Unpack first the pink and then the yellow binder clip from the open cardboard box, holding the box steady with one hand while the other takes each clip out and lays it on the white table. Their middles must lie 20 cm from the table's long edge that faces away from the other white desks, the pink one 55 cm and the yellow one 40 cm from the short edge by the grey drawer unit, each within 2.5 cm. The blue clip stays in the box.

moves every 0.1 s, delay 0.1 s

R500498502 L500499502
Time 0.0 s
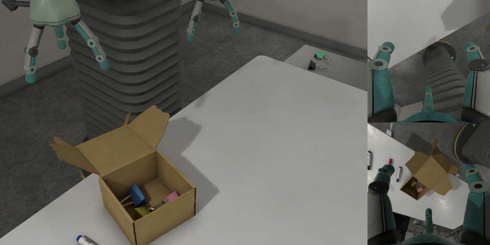C538 R439593422500600500564500577142t500418647i571541647m429541647e381521462 L517610501500600500436500423142t500582647i571459647m429459647e553552561

hold
R498498501
R496497499499501499500
R494496496499502498500
R491495494498504496500
R489494492498505495500
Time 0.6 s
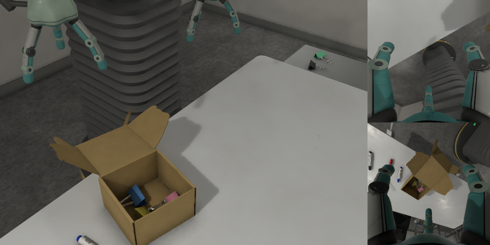C538 R438592421502600499565499576142t500418647i571541647m429541647e379522462 L517610501500600500436500423142t500582647i571459647m429459647e553552561

R486493490498506494500
R484493488498506493500e485508504
R482494487498507492500e483509505
R480494485498508491500
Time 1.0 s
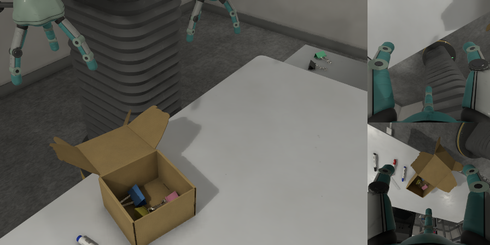C538 R433591416509600497570496571142t500418647i571541647m429541647e373525464 L517610501500600500436500423142t500582647i571459647m429459647e553552561

R479496485498509490500
R478497483498509490500
R479500483498509489500
R480502483498509488500
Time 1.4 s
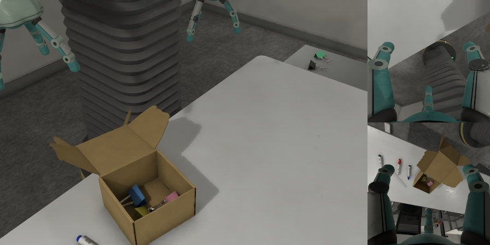C538 R428590411518598494575490565142t500418647i571541647m429541647e368529465 L517610501500600500436500423142t500582647i571459647m429459647e553552561

R482504483498509487500
R485507483498509486500
R489509483499508486500
R494512483500507485500
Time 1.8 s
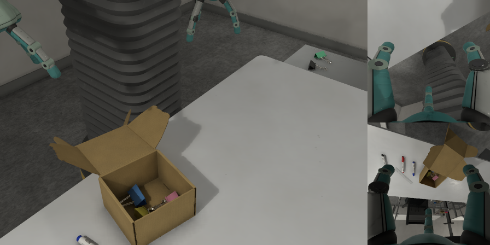C538 R423592404533594490579478557142t500418647i571541647m429541647e359541466 L517610501500600500436500423142t500582647i571459647m429459647e553552561

R500514483500506485500e495538495
R506515483500505485500e499541493
R513514484500504486500e505543489
R521514484500503486500e511542487
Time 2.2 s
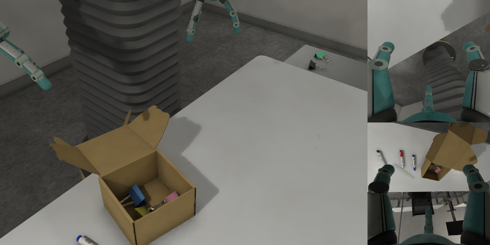C538 R423596399546588488578467553142t500418647i571541647m429541647e358549466 L517610501500600500436500423142t500582647i571459647m429459647e553552561

R528513485500501487500e516542485
R535513485500500487500e522539483 Le498500498
R541512487500499489500e528536480
R548512488500497491500e535531479
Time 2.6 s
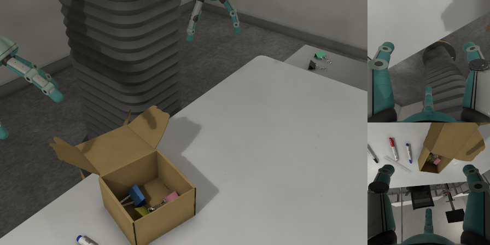C538 R434601393559580488572454551142t500418647i571541647m429541647e363564460 L517610501500600500436500423142t500582647i571459647m429459647e553552561

R553511490500496494500e542527477
R557508492500495496500e547520476
R560503494500494498500e551513477
R562499496499493500500e553503478
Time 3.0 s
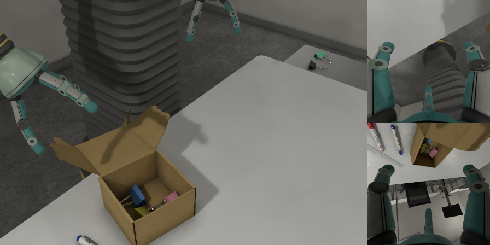C538 R451605390564576492567450554142t500418647i571541647m429541647e376571454 L517610501500600500436500423142t500582647i571459647m429459647e553552562

R561497498499492503500e557497479
R559497501499492506500e559492481
R554498504499492510500e560486483
R548499506499493514500e562483485
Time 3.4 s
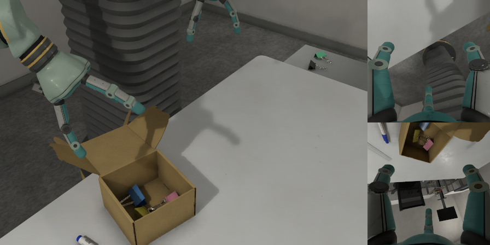C538 R468605389562579497564452560142t500418647i571541647m429541647e389570449 L517610501500600500436500423142t500582647i571459647m429459647e553552561

R540499507499494518500e561478489
R531498507499495521500e560476493 Le499500499
R522495507499496522500e556473497
R515491506498498521500e552473498
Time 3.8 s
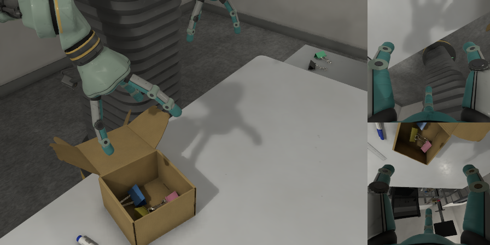C538 R480605391546589500568465565142t500418647i571541647m429541647e406564446 L517610501500600500436500423142t500582647i571459647m429459647e553552561

R509486504497499520500e547473501
R506482502496501519500e545473503
R503479501495501518500
R501477501495502516500
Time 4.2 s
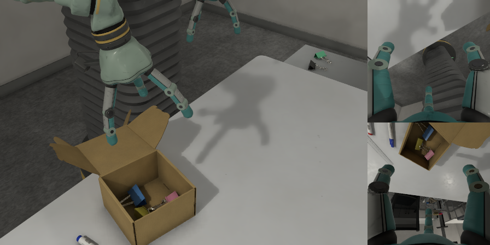C538 R482602391524597497573484566142t500418647i571541647m429541647e422553446 L517610501500600500436500423142t500582647i571459647m429459647e553552561

R500476501495502514500
R499477500495503511500
R498479500496503509500
R498482501496503507500
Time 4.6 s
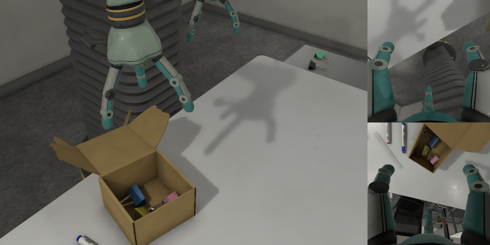C538 R482596390512599492576496565142t500418647i571541647m429541647e428548447 L517610501500600500436500423142t500582647i571459647m429459647e553551561

R498486502497502506500
R498490502
hold
hold
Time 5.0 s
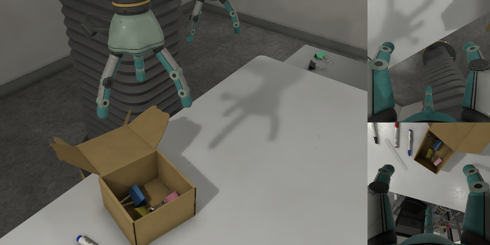C538 R481592390506599489578503563142t500418647i571541647m429541647e431545448 L517610501500600500436500423142t500582647i571459647m429459647e553551561

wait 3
R500497504
R499497505
R499496506
hold
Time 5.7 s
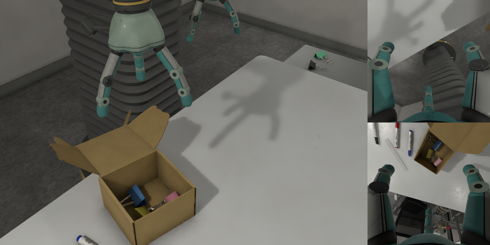C538 R482591390505599489577503563142t500418647i571541647m429541647e431544449 L517610501500600500436500423142t500582647i571459647m429459647e553552561

hold
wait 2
R499500502
R499504502e508505502 L500503501e499507498
R499510502e508512502 L499510501e499514498
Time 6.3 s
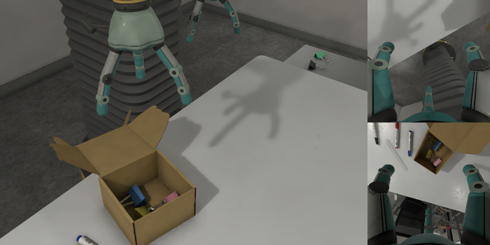C538 R481591390505599489577503563142t500418647i571541647m429541647e430544448 L517610501500600500436500423142t500582647i571459647m429459647e553552561

R499518503e508520502 L499519502e499523498
R500526503e507528501 L499527502e499529499
R500533503e506534500 L500533502e500534499
R500536503e505536500 L500536501e500535499
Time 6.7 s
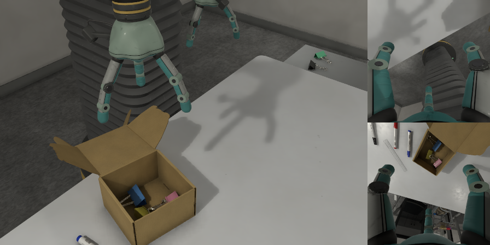C538 R481598390505599489577503563142t500418647i571541647m429541647e430551449 L516616501500600500436500423142t500582647i571459647m429459647e553560561

R499533503e505535500 L500533501e499534499
R499531503e506534500 L500532502e499533499
R499528503e507533501 L500529502e499532499
R499529503e507533501 L500529502e499532499
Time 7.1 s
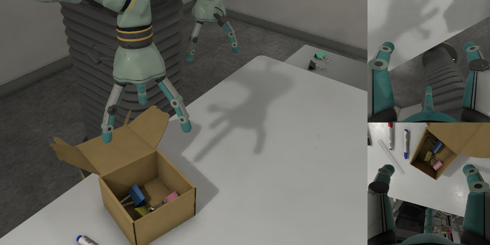C538 R481608390505599489578503563142t500418647i571541647m429541647e430559448 L517626501500600500436500423142t500582647i571459647m429459647e553567561

R499529502e507533501 L500529502e499532499
R500530502e507533501 L500530501e499533499
R500529502e507532501 L500530501e499532499
R500529503e507532501 L499530501e499532499
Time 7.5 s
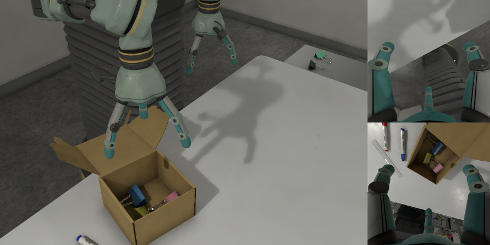C538 R481617390505599489578503563142t500418647i571541647m429541647e430569448 L517636501500600500436500423142t500582647i571459647m429459647e553577561

R499526503e507531501 L499527502e499530499
R499520503e508527502 L499521502e499526499
R499512502 L500513502
hold
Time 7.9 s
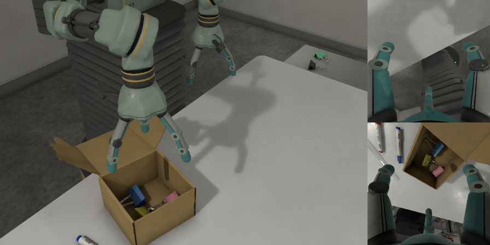C538 R481626390505599489577503563142t500418647i571541647m429541647e430578448 L516645501500600500436500423142t500582647i571459647m429459647e553586561

hold
hold
hold
L494498493494501502500t500496500i496502500m504502500
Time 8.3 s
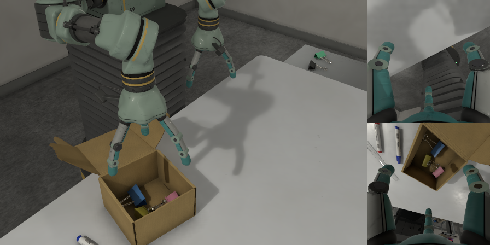C538 R481628390505599489577503563142t500418647i571541647m429541647e431580449 L517646501500600500436500423142t500582647i571459647m429459647e553588561

L489496485489501505500t500496501i494503502m506503502
L482494477483502507500t500497500i498501500m502501500
L479493472479502509500t500492500i494504500m506504500
L476492468476503510500t500490499i492505499m508505499
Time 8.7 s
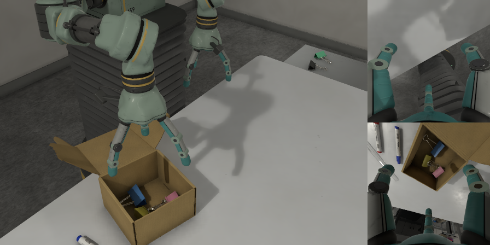C538 R481628390505599489577503563142t500418647i571541647m429541647e431580449 L512645494494599486435486425135t500576647i565462647m435462647e553592562

L476492467475503510500t500490499i492505499m508505499
L475492466475503510500t500493499i491505499m509505499
L475492466475503510500t500494500i490505500m510505500
L475492466475503511500t500495500i491505500m509505500
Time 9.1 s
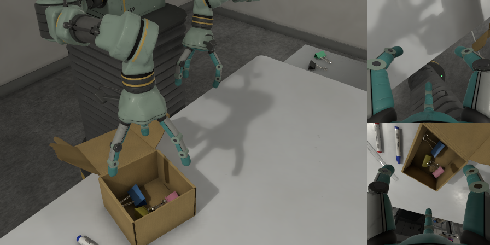C538 R481628390505599489577503563142t500418647i571541647m429541647e431580449 L505643484485592464436463433112t500565646i555468647m445468647e554599562

L475493466475503511500t500494500i493504500m507504500e493544498
L476493466475503511500t500493500e490546497
L476493466475503511500t500492500i493504500m507504500e487548497
L476493466475503510500t500491500i491506500m509506500e484549497
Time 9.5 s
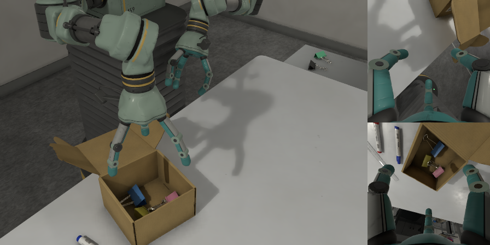C538 R481628390505599489577503563142t500418647i571541647m429541647e431580449 L497641472473577443439440448094t500557646i547473647m453473647e553611562

L475493466475502510500t500492500i490506500m510506500
L476495467477502510500t500492500i491505500m509505500
R500500503t500504500i497498500m503498500 L478498468479502509500t500489500i496502500m504502500
R501504503498500503500t500511500i490495500m510494500 L481503471485502506500t500498500i497502499m503502499
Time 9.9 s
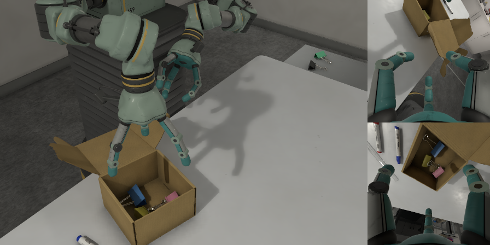C538 R481628390505599489577503563142t500418647i571541647m429541647e431580449 L490639460464557426445423467070t500546646i536479647m464479647e547626560

R502510502496500506500t500504501i495497502m505497502 L483506474t500493499i490506498m510506498
R504514502494500508500t500500499i500500499m501500499 L485510475t500499500i499501500m501501500
R504517501493500509500t500506499i495497499m505497499 L486512477t500492499i493504499m507504499
R504517501492500510500t500510500i492495499m508496499 L488513478t500499501i504498501m496498501
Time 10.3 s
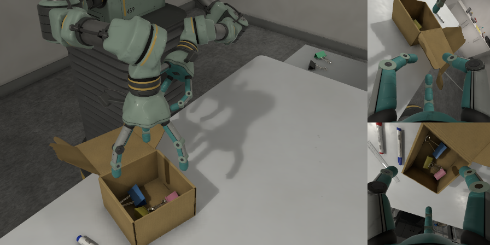C538 R482631390499599485577510563134t500425647i565537647m436537647e432581449 L484641451461548422448418476058t500540646i531482646m469482646e540633557

R504517501492500510500t500510500i491495499m509495499 L489511480t500498501i498501501m502501501
R504518501492500510500t500508500i490494500m510494500 L492508486t500496501i497501501m503501501
R504518501493500510500t500506500i490494500m510494500 Lt500495500i496502500m504502500
R504517501493500510500t500505500i489494500m511494500 Lt500494500i496503500m504503500
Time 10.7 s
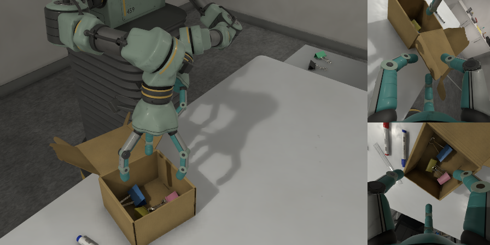C538 R483637390489597477575523561106t500438647i552530647m448530647e435583449 L481645445461548421448418476051t500535647i528483647m472483647e534634553

R504515502493500509500t500506500i490494500m510494500 Lt500494500i496503500m504503500
R503511502t500507500i490494500m510494500 Lt500495500i496502500m504502500
R501505502497500504500t500508500i490494500m510494500 Lt500495500i496502500m504502500
Rt500509500i490494500m510494500 Lt500495500i496502500m504502500
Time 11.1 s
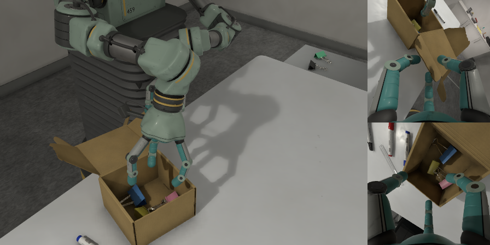C538 R484642389480593471573534560079t500447647i538522647m462522647e439586450 L481645444461548421448418476038t500528647i523487647m477487647e534635552

Rt500509500i490494500m510494500 Lt500495500i496502500m504502500
Rt500511500i489494500m511494500 Lt500495500i496502500m504502500
Rt500512500i489494500m511494500 Lt500495500i496502500m504503500
Rt500512500i495497500m505497500 Lt500495500i496503500m504503500
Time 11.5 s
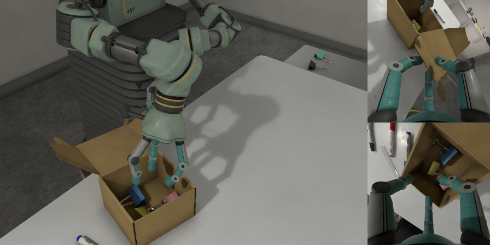C538 R484642389479593470572535559054t500458647i527516647m473516647e439586450 L481645444461548421448418476029t500522647i519489647m481489647e534635552

Rt500513500i496497500m504498500 Lt500495500i496503500m504503500
Rt500505499i497498499m503498499 Lt500495500i496503500m505502500
Rt500505498i490494497m510494497 Lt500495500i495502500m505502500
Rt500504500i499500500m501499500 L500498502t500495500i495502500m505502500
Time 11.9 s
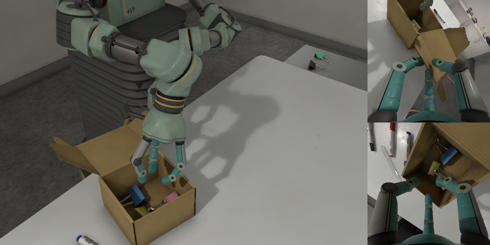C538 R484642389479593470572535559034t500471646i520511646m480511646e440586450 L481645444461548421448418476015t500515647i514492647m486492647e534635552

R500499501t500504500i497499499m503498499 L500497503t500495500i495502500m505503500
Rt500509498i491495496m509495496 Lt500495500i495503500m505503500
Rt500500501i501501500m498501500 Lt500495500i495503500m505503500
R499498502t500499501i505503502m494503502 Lt500499499i495503499m501501499
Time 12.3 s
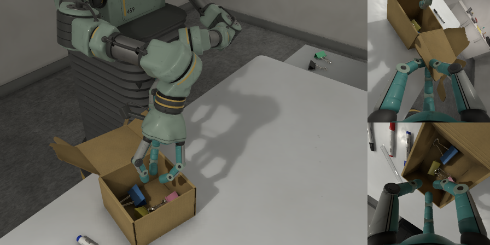C538 R484643389479593470572535559021t500478645i514508644m486508644e440586450 L481645445461548421448418476005t500510647i509494647m491494648e534635552

Lt500498499m502502499
Lt500492496i492505495m509506495
Lt500485492i487509490m516510490
R499503502 Lt500482489i481512485m520513485
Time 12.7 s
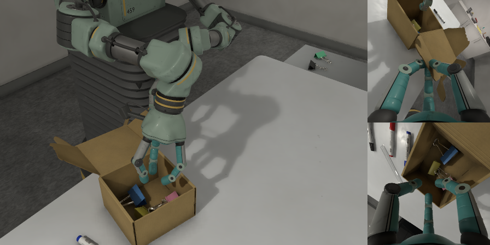C538 R484643389479593470572535559033t500475646i521512646m479512646e440586450 L481645445461548421448418476001t500509647i506495647m493495647e534635552

R499515503499500500500 Li482512486m519512486
R499528503 Lt500483490i483512487
R499539503498501501500 Lt500484491m518512487
R499543502
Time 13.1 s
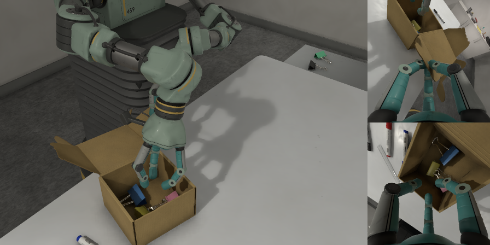C538 R484648389479593470572535559033t500475646i521512646m479512646e439588449 L481645445461548421448418476000t500508646i506496646m494496646e534635552

R499544502
R500538502
R499530502
R499522502
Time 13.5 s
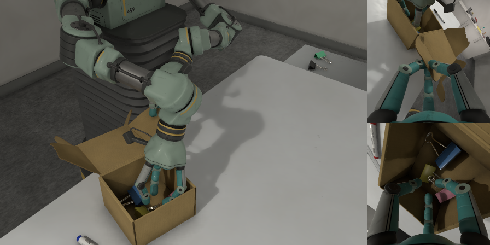C538 R484663389478593469573537558033t500475646i521512646m479512646e440597449 L481645445461548421448418476000t500508646i506496646m494496646e534635552

R499518502 Lm517513487
R499514502
hold
hold
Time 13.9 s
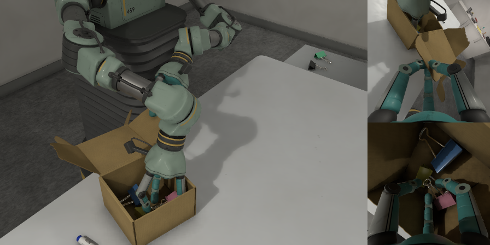C538 R484668389478592469573537558033t500475646i521512646m479512646e440601449 L481645445461548421448418476000t500508646i506496646m494496646e534635552

hold
Li484513488
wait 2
R501496502t500505500i496498500m504498500
R502495503
R503495503t500505500i496497500m504498500
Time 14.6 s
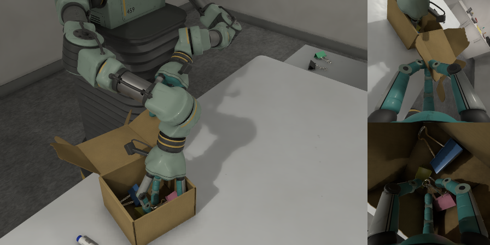C538 R484668389478593469573537558032t500476647i520512646m479512646e440601449 L481645445461548421448418476000t500508646i506496646m494496646e534635552

Rt500505500i496497500m504498500 Lt500483490m516514487
Rt500505500i496497500m504498500
Rt500505500i500500499m504498500
Rt500505500i501501500m504498500
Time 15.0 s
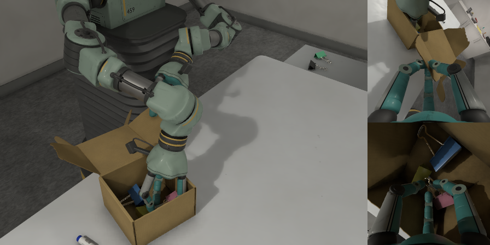C538 R485668389478593469573537558018t500484647i515508647m485509647e441601449 L481645445461548421448418476000t500508646i506496646m494496646e534635552

Rt500505500m504498500
Rt500505500m505498500
Rt500505500m505497500
Rt500505500m505497500 Li485513488
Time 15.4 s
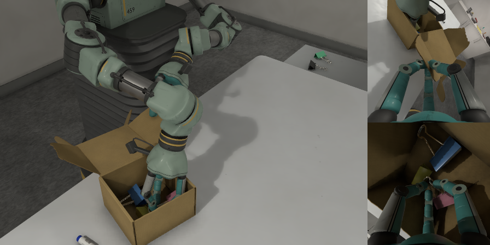C538 R485667389478593469573537558013t500490647i516509647m488507647e441601449 L481645445461548421448418476000t500508646i506496646m494496646e534635552

Rt500505500m505497500
Rm505497500
R499498502t500503498i495497498m505497497
Rt500507496i490494496m510495494
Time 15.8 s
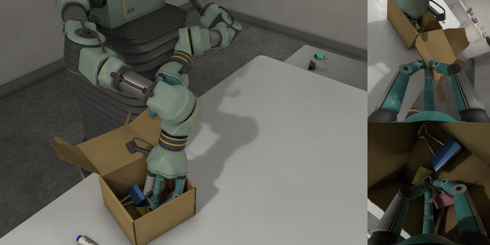C538 R485667389478593469573537558007t500494647i516510647m492504648e441600449 L481645445461548421448418476000t500508646i506496646m494496646e534635552

hold
hold
Rt500506497m509495495
Li486514488m515515487
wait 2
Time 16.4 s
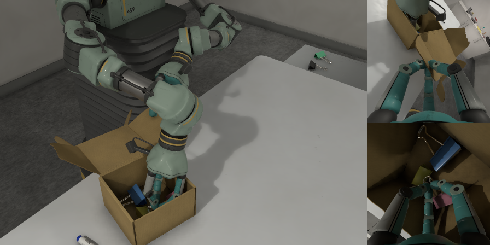C538 R485667390478593469573537558002t500495646i512506645m493504647e441600449 L481645445461548421448418476000t500508646i506496646m494496646e534635552

R496494502
R493489502
R490483502t500506497
R490477502
R490468502
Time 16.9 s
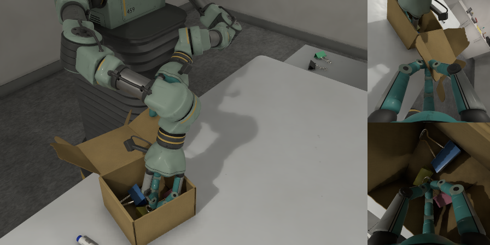C538 R483665390478593469573537558002t500496646i512505645m493505647e439599449 L481645445461548421448418476000t500508646i506497646m494496646e534635552

R490459502
R491448502
R492442502
R494444502
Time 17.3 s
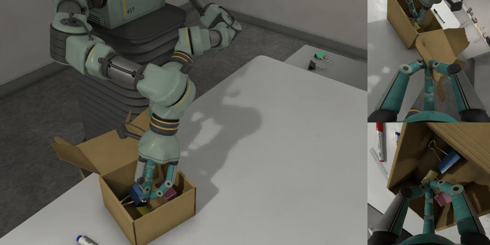C538 R480655390478592469573537558001t500496646i512505645m493505647e434592448 L481645445461548421448418476000t500508646i506497646m494496646e534635552

R495453502
R497469502
Lt500482489i487514489m514515488
hold
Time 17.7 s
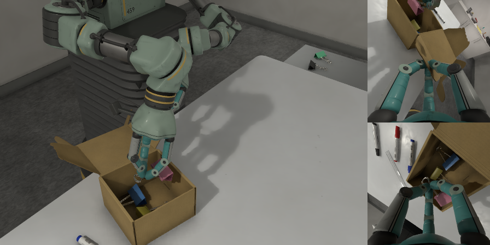C538 R479640390479593469573536558001t500496646i512505645m493505647e433584448 L481645445461548421448418476000t500508646i506497646m494496646e534635552

hold
hold
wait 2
Re506496502
Re507491503
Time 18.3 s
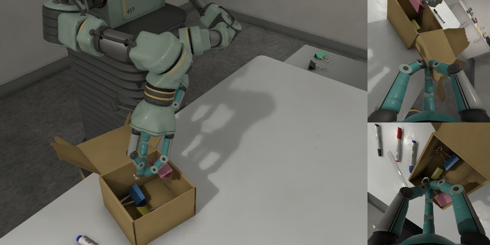C538 R479638390478593469573537558001t500496646i512505645m493505647e433583449 L481645445461548421448418476000t500509646i506497646m494497646e534635552

Re508488504
R502497505500498500500
R510496512502493500500e508490504
R519495520503487500500
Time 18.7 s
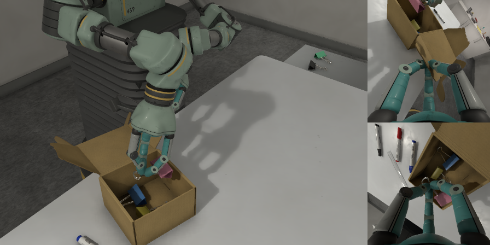C538 R479638390478592469572537558001t500496646i512505645m493505647e434579449 L481645445461548421448418476000t500509646i506497646m494497646e534634552

R528495527504482501500
R534495532505479501500
R536498535505477501500
R537499535506476501500
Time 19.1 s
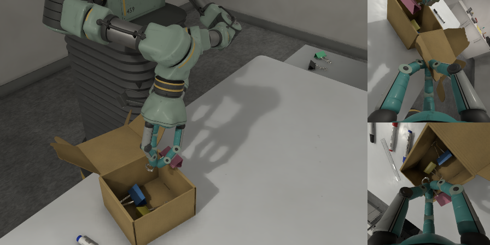C538 R488637398483594469559534573001t500496646i512505645m493505647e436576451 L481645445461548421448418476000t500509647i506497646m494497646e534634553

R536501535506475501500
R536503534506475501500 L499498502t500481489i488514490m513515489
R536505535506475501500
R536506534505476501500
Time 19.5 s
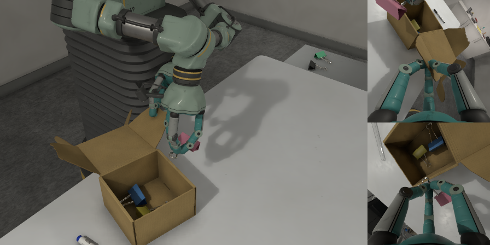C538 R499638408490595472538530588001t500496646i512505645m493505647e441576452 L481645445461548421448418476000t500509647i506497646m494497646e534634552

R537506535505476501500
R536506534505476501500
R536506534506475501500
R534508532506475501500
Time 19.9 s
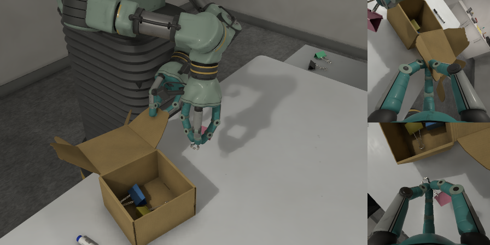C538 R511641418496597475513525596001t500496646i512505645m493505647e447577454 L481645445461548421448418476000t500509647i506497646m494497646e534634552

R532511530506475501500
R530514528506476501500
R528519527505476501500
R526525526505476501500
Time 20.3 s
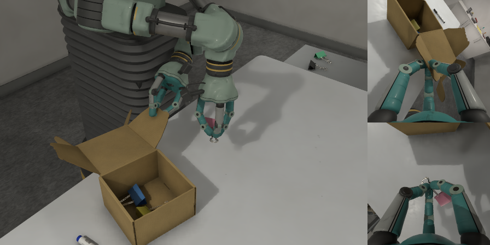C538 R520644426500598480490520598001t500496646i512505645m493505647e452579456 L481645445461548421448418476000t500509647i506497646m494497646e534634552

R523532523505476501500
R520538519506476501500
R516542516506476501500
R513542513505478501500
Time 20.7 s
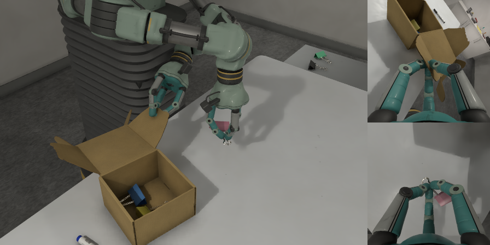C538 R528654434502599486464514592001t500496646i512505645m493505647e458585458 L481645445461548421448418476000t500509647i506497646m494497646e534634552

R509537510504483501500 Lt500481488i489514490m512515489
R505531507502489500500
R503525504
R501520503
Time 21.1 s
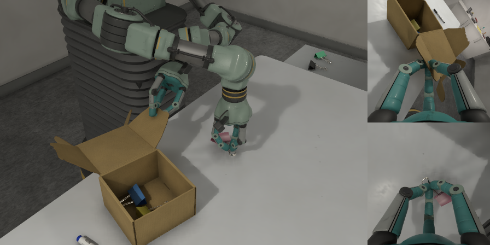C538 R532666437503600492446508584001t500496646i512505645m493505647e462593459 L481645445461548421448418476000t500509647i506497646m494497646e534634552

R500513502
hold
hold
hold
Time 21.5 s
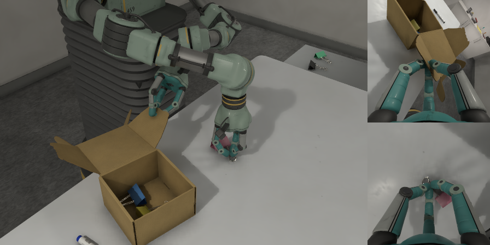C538 R532671437504600492445509583002t500496646i513505646m494505647e463596459 L481644445461548421448418476000t500509647i506497646m494497646e534634552

hold
Rt500502498i495500498m505496496
Rt500492500i500503500m497501499
Rt500485500i505506500m489505500
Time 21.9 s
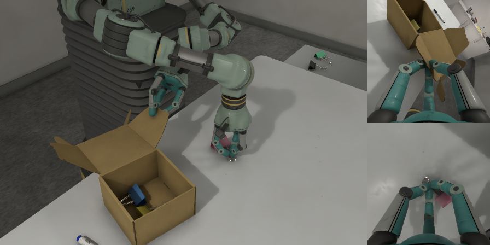C538 R532671437504600492445509583002t500496646i513505646m494505646e463596459 L481644445461548421448418476000t500509647i506497646m494497646e534634552

R499503502t500483501i507506501m487507501
Rt500485501i508507502
Rt500490501i506507502
Rt500496501i502502501
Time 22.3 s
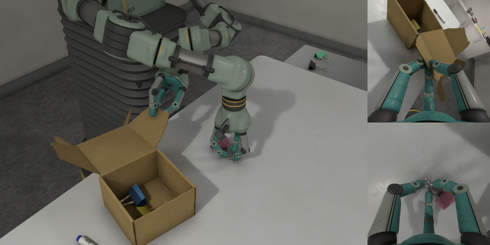C538 R532672437504600492445509583028t500477646i519511646m483510646e463597459 L481645445461548421448418476000t500509647i506497646m494497646e534634552

Rt500501500m496502501
R499491501t500503500 Lt500480488i490514491m511515490
R498480500t500502500m496502501
R496468498499495499500
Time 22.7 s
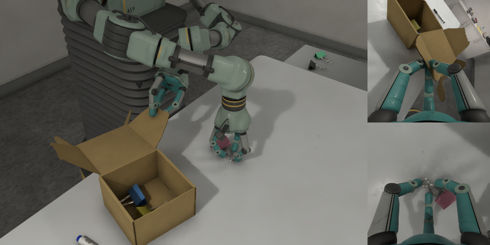C538 R532672437504600492445509583031t500476647i520512646m481511646e463597459 L481645445461548421448418476000t500509647i506497646m494497646e534634552

R493459496499489498500t500499500m499500500
R489457493498482497500
R486457489498478496500i501500500
R482461485497476496500
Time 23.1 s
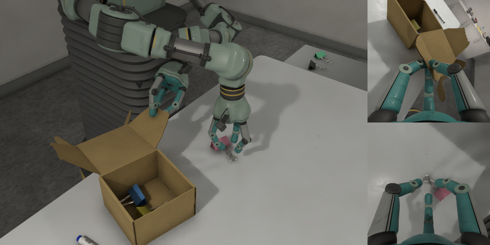C538 R531661436506599492438510578033t500476647i521512647m478512647e459590457 L481645445461548421448418476000t500509647i506497646m494497646e534634552

R478467480497476496500
R475475478497476496500
R474481477498476495500
R473486476498476495500
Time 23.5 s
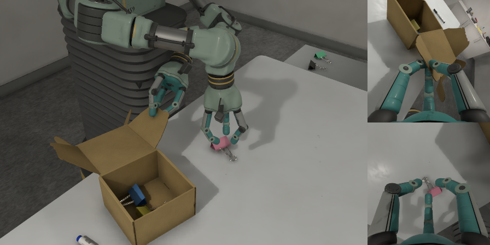C538 R525651430513599491421516559033t500476647i521512647m478512647e449584453 L481645445461548421448418476000t500509647i506497646m494497646e534634552

R471489474498476495500
R470491472497476495500
R468492470497476496500
R467493469497475496500
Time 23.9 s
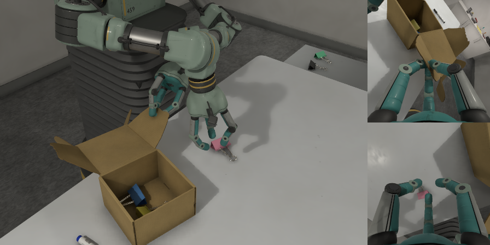C538 R515647420521598494408522533033t500476647i521512647m478512647e435584449 L481645445461548421448418476000t500509647i506497646m494497646e534634552

R466493469497475496500
R466493469497475495500
R466494469497476495500
R466494469497476495500
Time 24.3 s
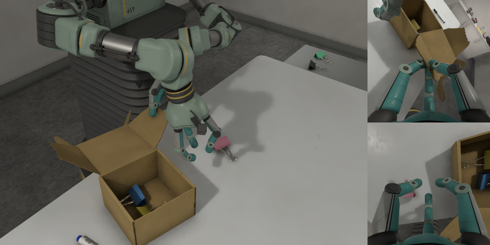C538 R506646411526596497404526510033t500476647i521512647m478512647e429585447 L481645445461548421448418476000t500509647i506497646m494497646e534634553

R467494469497476495500
R467493469497475495500
R467493469497475496500
R470493472497478496500
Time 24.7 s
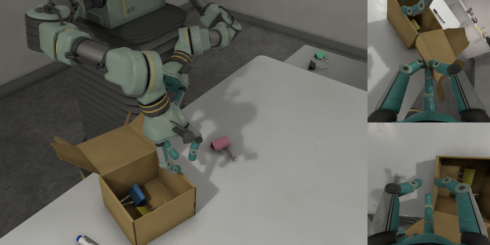C538 R496644401532595502406531485033t500476647i521512647m478512647e424587446 L481645445461548421448418476000t500509647i506497646m494497646e534634553

R475494477498481497500
R482496485498487497500
R490497493
hold
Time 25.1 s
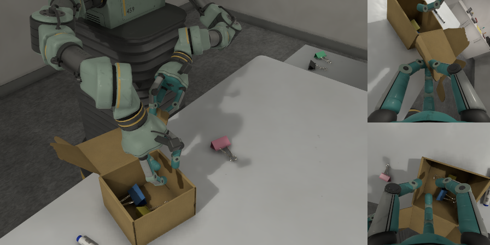C538 R488643393534594507413535464033t500476647i521512647m478512647e427588447 L481645445461548421448418476000t500509647i506497646m494497646e534634553

hold
Lt499479487i491514491
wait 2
R499507503500500501500
R499519503
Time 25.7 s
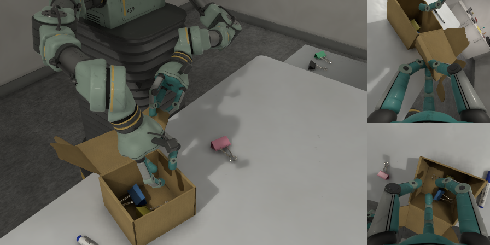C538 R487643392535593507415535462033t500476647i521512647m478512647e427588447 L481645445461548421448418476000t500509647i506497646m494497646e534634553

R498534503501499501500
R498543503501499501500
R498547503
R499546503
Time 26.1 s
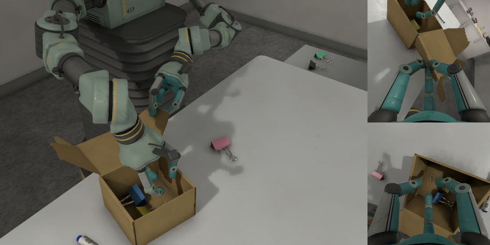C538 R487653392534594508414534461033t500476647i521512647m478512647e428595446 L481645445461548421448418476000t500509647i506497646m494497646e534634553

R499538503
R499530503
R500522503
R499518503
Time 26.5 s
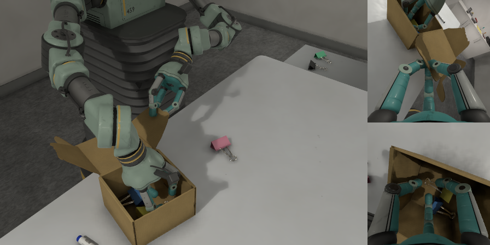C538 R487665392534594509414534461033t500476647i521512647m478512647e430601447 L481645445461548421448418476000t500509647i506497646m494497646e534634553

R499512503
hold
hold
R499499503m501501500
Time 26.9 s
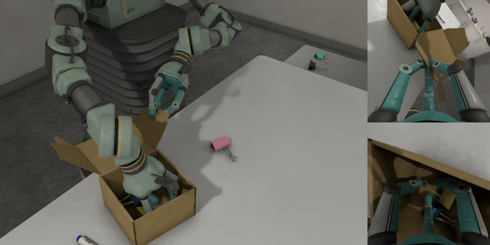C538 R487670392534594509414534461033t500476647i521512647m478511647e430603447 L481645445461548421448418476000t500509647i506497646m494497646e534634553

Rm501502500
hold
Rt500502500i498499500m502501500
Rt500505500i495498500m505498500
R499497504t500505500i495498500
Rt500505500i495497500m504498500
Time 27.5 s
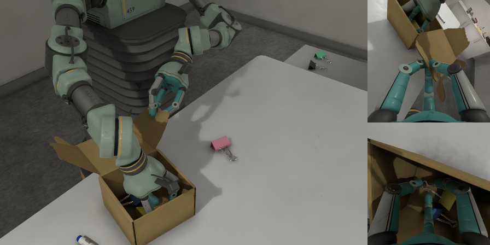C538 R487670392534594509414534461029t500478647i520511647m480511647e430604447 L481645445461548421448418476000t500509647i506497646m494497646e534634553

Rt500505500i495497500m504498500
R499497504t500505500i495497500m504498500
Rt500505500i495497500m504498500
Rt500505500i495497500m505497500
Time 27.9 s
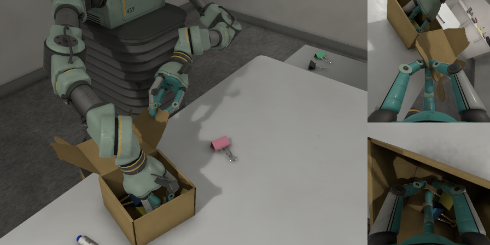C538 R487670392534594509414534461017t500484647i514508647m485508647e429603447 L481645445461548421448418476000t500509647i506497646m494497646e534634553

Rt500505500i494497500m505497500
Rt500505500i494497499m500500499
Rt500505500i493497499m499501499
Rt500505499
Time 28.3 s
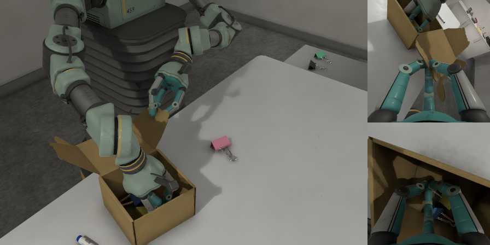C538 R487669392534594508414534461006t500491647i509504647m488506647e429603447 L481645445461548421448418476000t500509647i506497646m494497646e534634553

Rt500503498i494498497m506497498
Rt500506496i491496494m511494496
hold
hold
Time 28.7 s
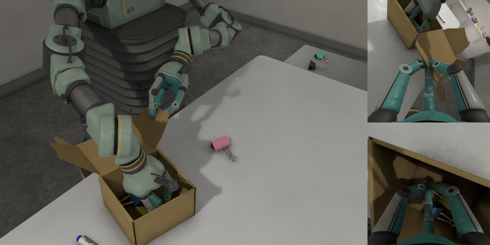C538 R487669392534594509414534461002t500494646i508503647m490505646e429603447 L481645445461548421448418476000t500509647i506497646m494497646e534634553

hold
hold
R499493504
R497487505
R496480505
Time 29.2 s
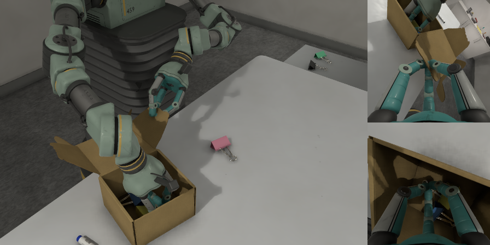C538 R487669392534594509414534461002t500494646i508503647m490504646e429603447 L481645445461548421448418476000t500509647i506497646m494497646e534634553

R495473506
R495463506
R496453506
R496444505
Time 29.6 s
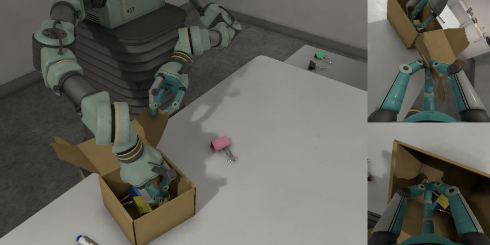C538 R485661393534594508414534461001t500494646i508504647m490503646e425599446 L481645445461548421448418476000t500509647i506497646m494497646e534634553

R498440505
R498444504
R498454504
R499469503
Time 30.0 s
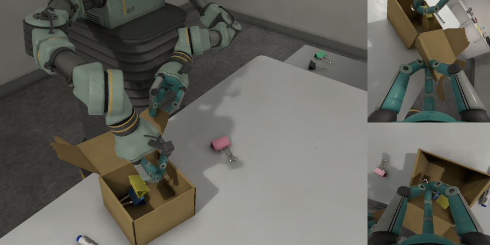C538 R485642394534594508414534461001t500494646i508504647m490503646e422588446 L481645445461548421448418476000t500509647i506497646m494497646e534634553

hold
hold
hold
R499498503
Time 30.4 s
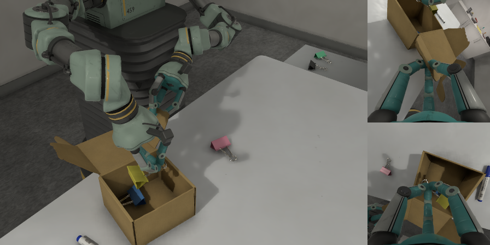C538 R485638394534594509414534461001t500494646i508504647m490503646e423586447 L481645445461548421448418476000t500509647i506497646m494497646e534634553

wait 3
R501498504
R507499510
R514501519499501501500e499497500
R526503532499501502500
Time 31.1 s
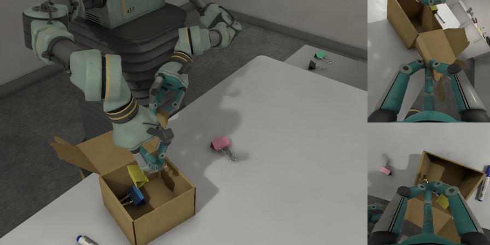C538 R485638394534594509414534461001t500494646i508504647m490503646e423586447 L481645445461548421448418476000t500509647i506497646m494497646e534634553

R536505544499502503500
R544507552499502503500
R547507556499502503500
R548507557
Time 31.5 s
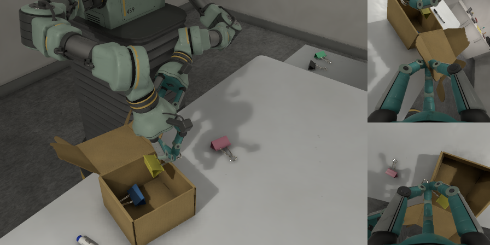C538 R496641407531595507413531463001t500494646i508504647m490503646e422584447 L481645445461548421448418476000t500509647i506497646m494497646e534635553

R549507558499501502500
R548508558499501503500
R549508558499502503500
R549508557499502503500
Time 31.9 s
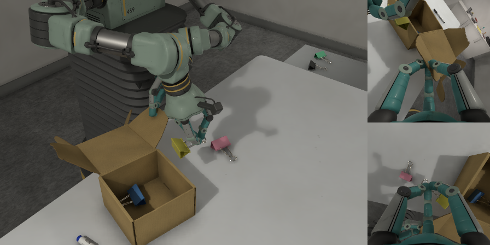C538 R510643423529596506411529463001t500494646i508504647m490503646e428583448 L481645445461548421448418476000t500509647i506497646m494497646e534635552

R549508557499502503500
R548508557499501503500
R548507558499501503500
R548507557499502503500
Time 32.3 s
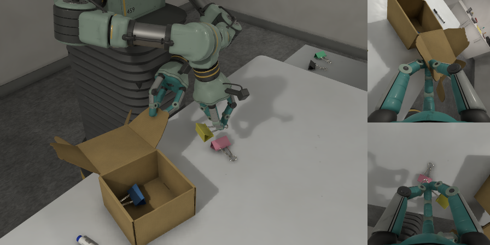C538 R527647442525597504410524465001t500494646i508504647m490503646e444583452 L481645445461548421448418476000t500509647i506497646m494497646e534635552

R549508558
R549510557499502503500
R548512557499502503500
R547517555498502503500
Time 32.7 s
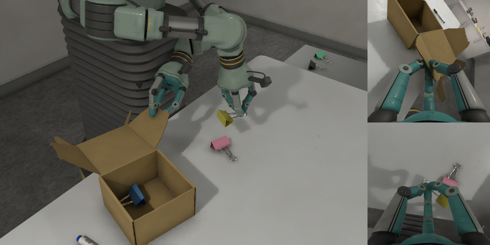C538 R542650459522598503408521466001t500494646i508504647m490503646e461584460 L481645445461548421448418476000t500509647i506497646m494497646e534635552

R545523553
R540531548499501502500
R535536542499501502500
R525536531499501502500
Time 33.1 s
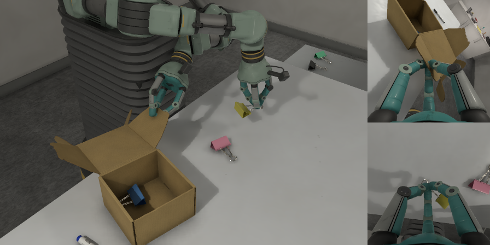C538 R554656474519598501407518468001t500494646i508504647m490503646e473587468 L481645445461548421448418476000t500509647i506497646m494497646e534635552

R516531521
R508526511
R503522506
R501515503
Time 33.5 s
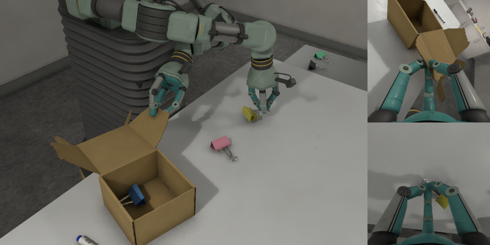C538 R561667481517599500407516468001t500494646i508504647m490503646e482594475 L481645445461548421448418476000t500509647i506497646m494497646e534634552

hold
hold
hold
hold
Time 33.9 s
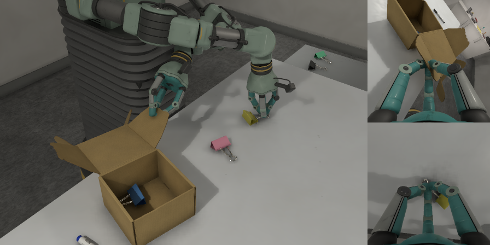C538 R561670482517598500407516468001t500494646i508504647m490503646e482597476 L481644445461548421448418476000t500509647i506497646m494497646e534634552

Rt500499499i496498497m504500498
Rt500490500i505504499m497505499
Rt500485501i511507500m491508500
Rt500487501i512508500m490509501
Ri510506501m490508502
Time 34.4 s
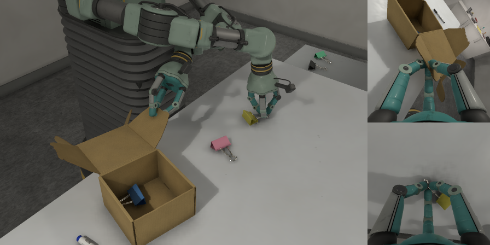C538 R561671482517599500407516468012t500485646i511506646m488506645e482597476 L481645445461548421448418476000t500509647i506497646m494497646e534635552

Rt500497500i504503501m496503501
Rm499500500
Rm501499500
hold
Lt500484490i493511493m508511493
Lt500494497i498504498m503504498
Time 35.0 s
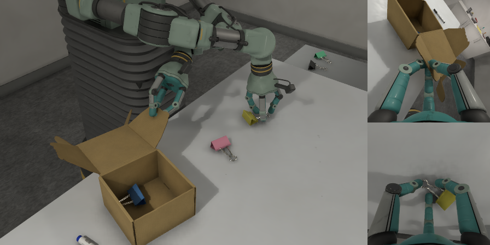C538 R561671482517599500407516468030t500477646i520512647m480512647e482597476 L481645445461548421448418476000t500509647i506497646m494497646e534634552

Lt500501500i501500500m499500500
Lt500502500i502499500m498499500
Lt500503500i503499500m497499500
Lt500503500i504498500m496498500
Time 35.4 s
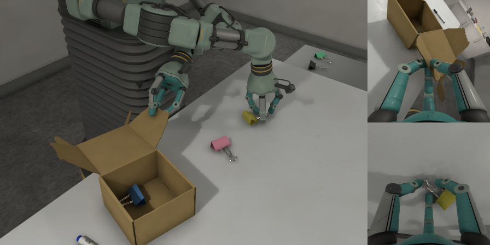C538 R561671482517599500407516468030t500477646i520512647m480512647e482597476 L481644445461548421448418476004t500512647i508496646m493495646e534635552

Lt500512499i511494500m488494500
Lt500518499i517490500m482490500
Lt500518499i517490500m482490500
Lt500511500
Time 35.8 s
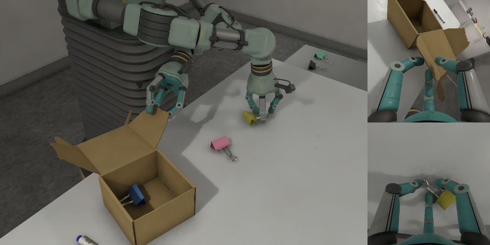C538 R561671482517599500407516468030t500477646i520512647m480512647e482597476 L481645445461548421448418476033t500527646i520489646m479488646e534635552

hold
hold
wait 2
R499497501 L500498502
R499488501 L503494508
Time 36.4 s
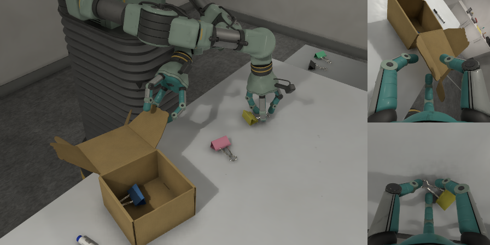C538 R561671482517599500407516468030t500477646i520512647m480512647e482597476 L481645445461548421448418476051t500534646i529484646m471483646e534635552

R499477501t500497500i502501500m498501500 L507489516
R499463501 L512484525
R499452502t500496500i503502500m496502500 L514480531
R499443502t500496500i504502500m496502500 L516478535
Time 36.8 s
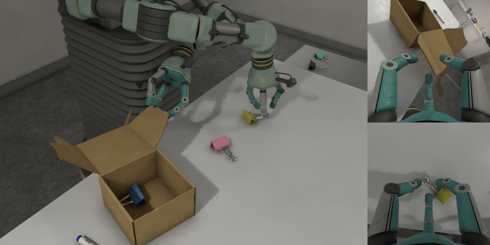C538 R561662482517598500407516468035t500474646i522513647m478513647e482591475 L484641451461548421448418476051t500534646i529484646m471483646e539634556

R499440502m496502500 L516478535
R499446502t500497500i503502500m497502500 L514480532
R499457502 L512484526
R499473502 L507489517
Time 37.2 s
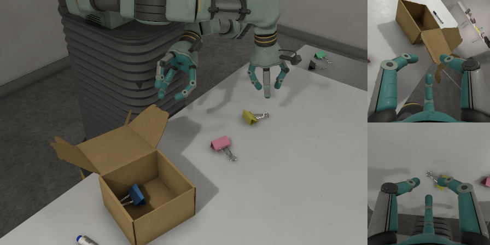C538 R561646482517598500407516468044t500470646i526515647m474515647e481581476 L489635461461548421448418476051t500534646i529484646m471483646e547632562

hold
hold
R499497500
hold
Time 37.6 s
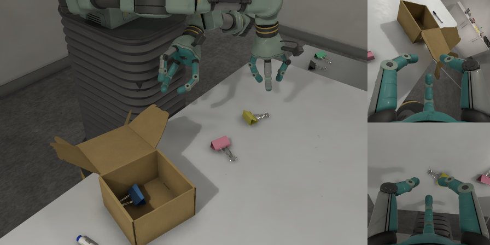C538 R561642482517599500407516468045t500470646i526515647m474515647e481579477 L490634463461548421448418476051t500534646i529484646m471483646e548631564

hold
hold
hold
hold
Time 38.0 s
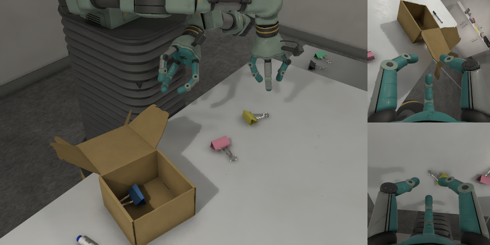C538 R561642482517599500407516468045t500470646i526515647m474515647e481579477 L490634463461548421448418476051t500534646i529484646m471483646e548631564

R499499500
hold
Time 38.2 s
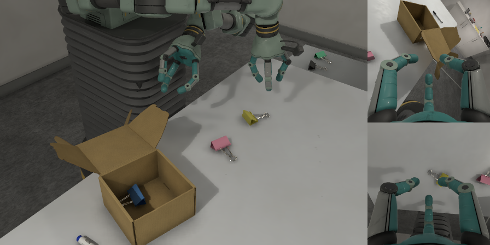C538 R561642482517599500407516468045t500470646i526515647m474515647e481579477 L490634463461548421448418476051t500534646i529484646m471483646e548631564

hold
hold
hold
hold
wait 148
done
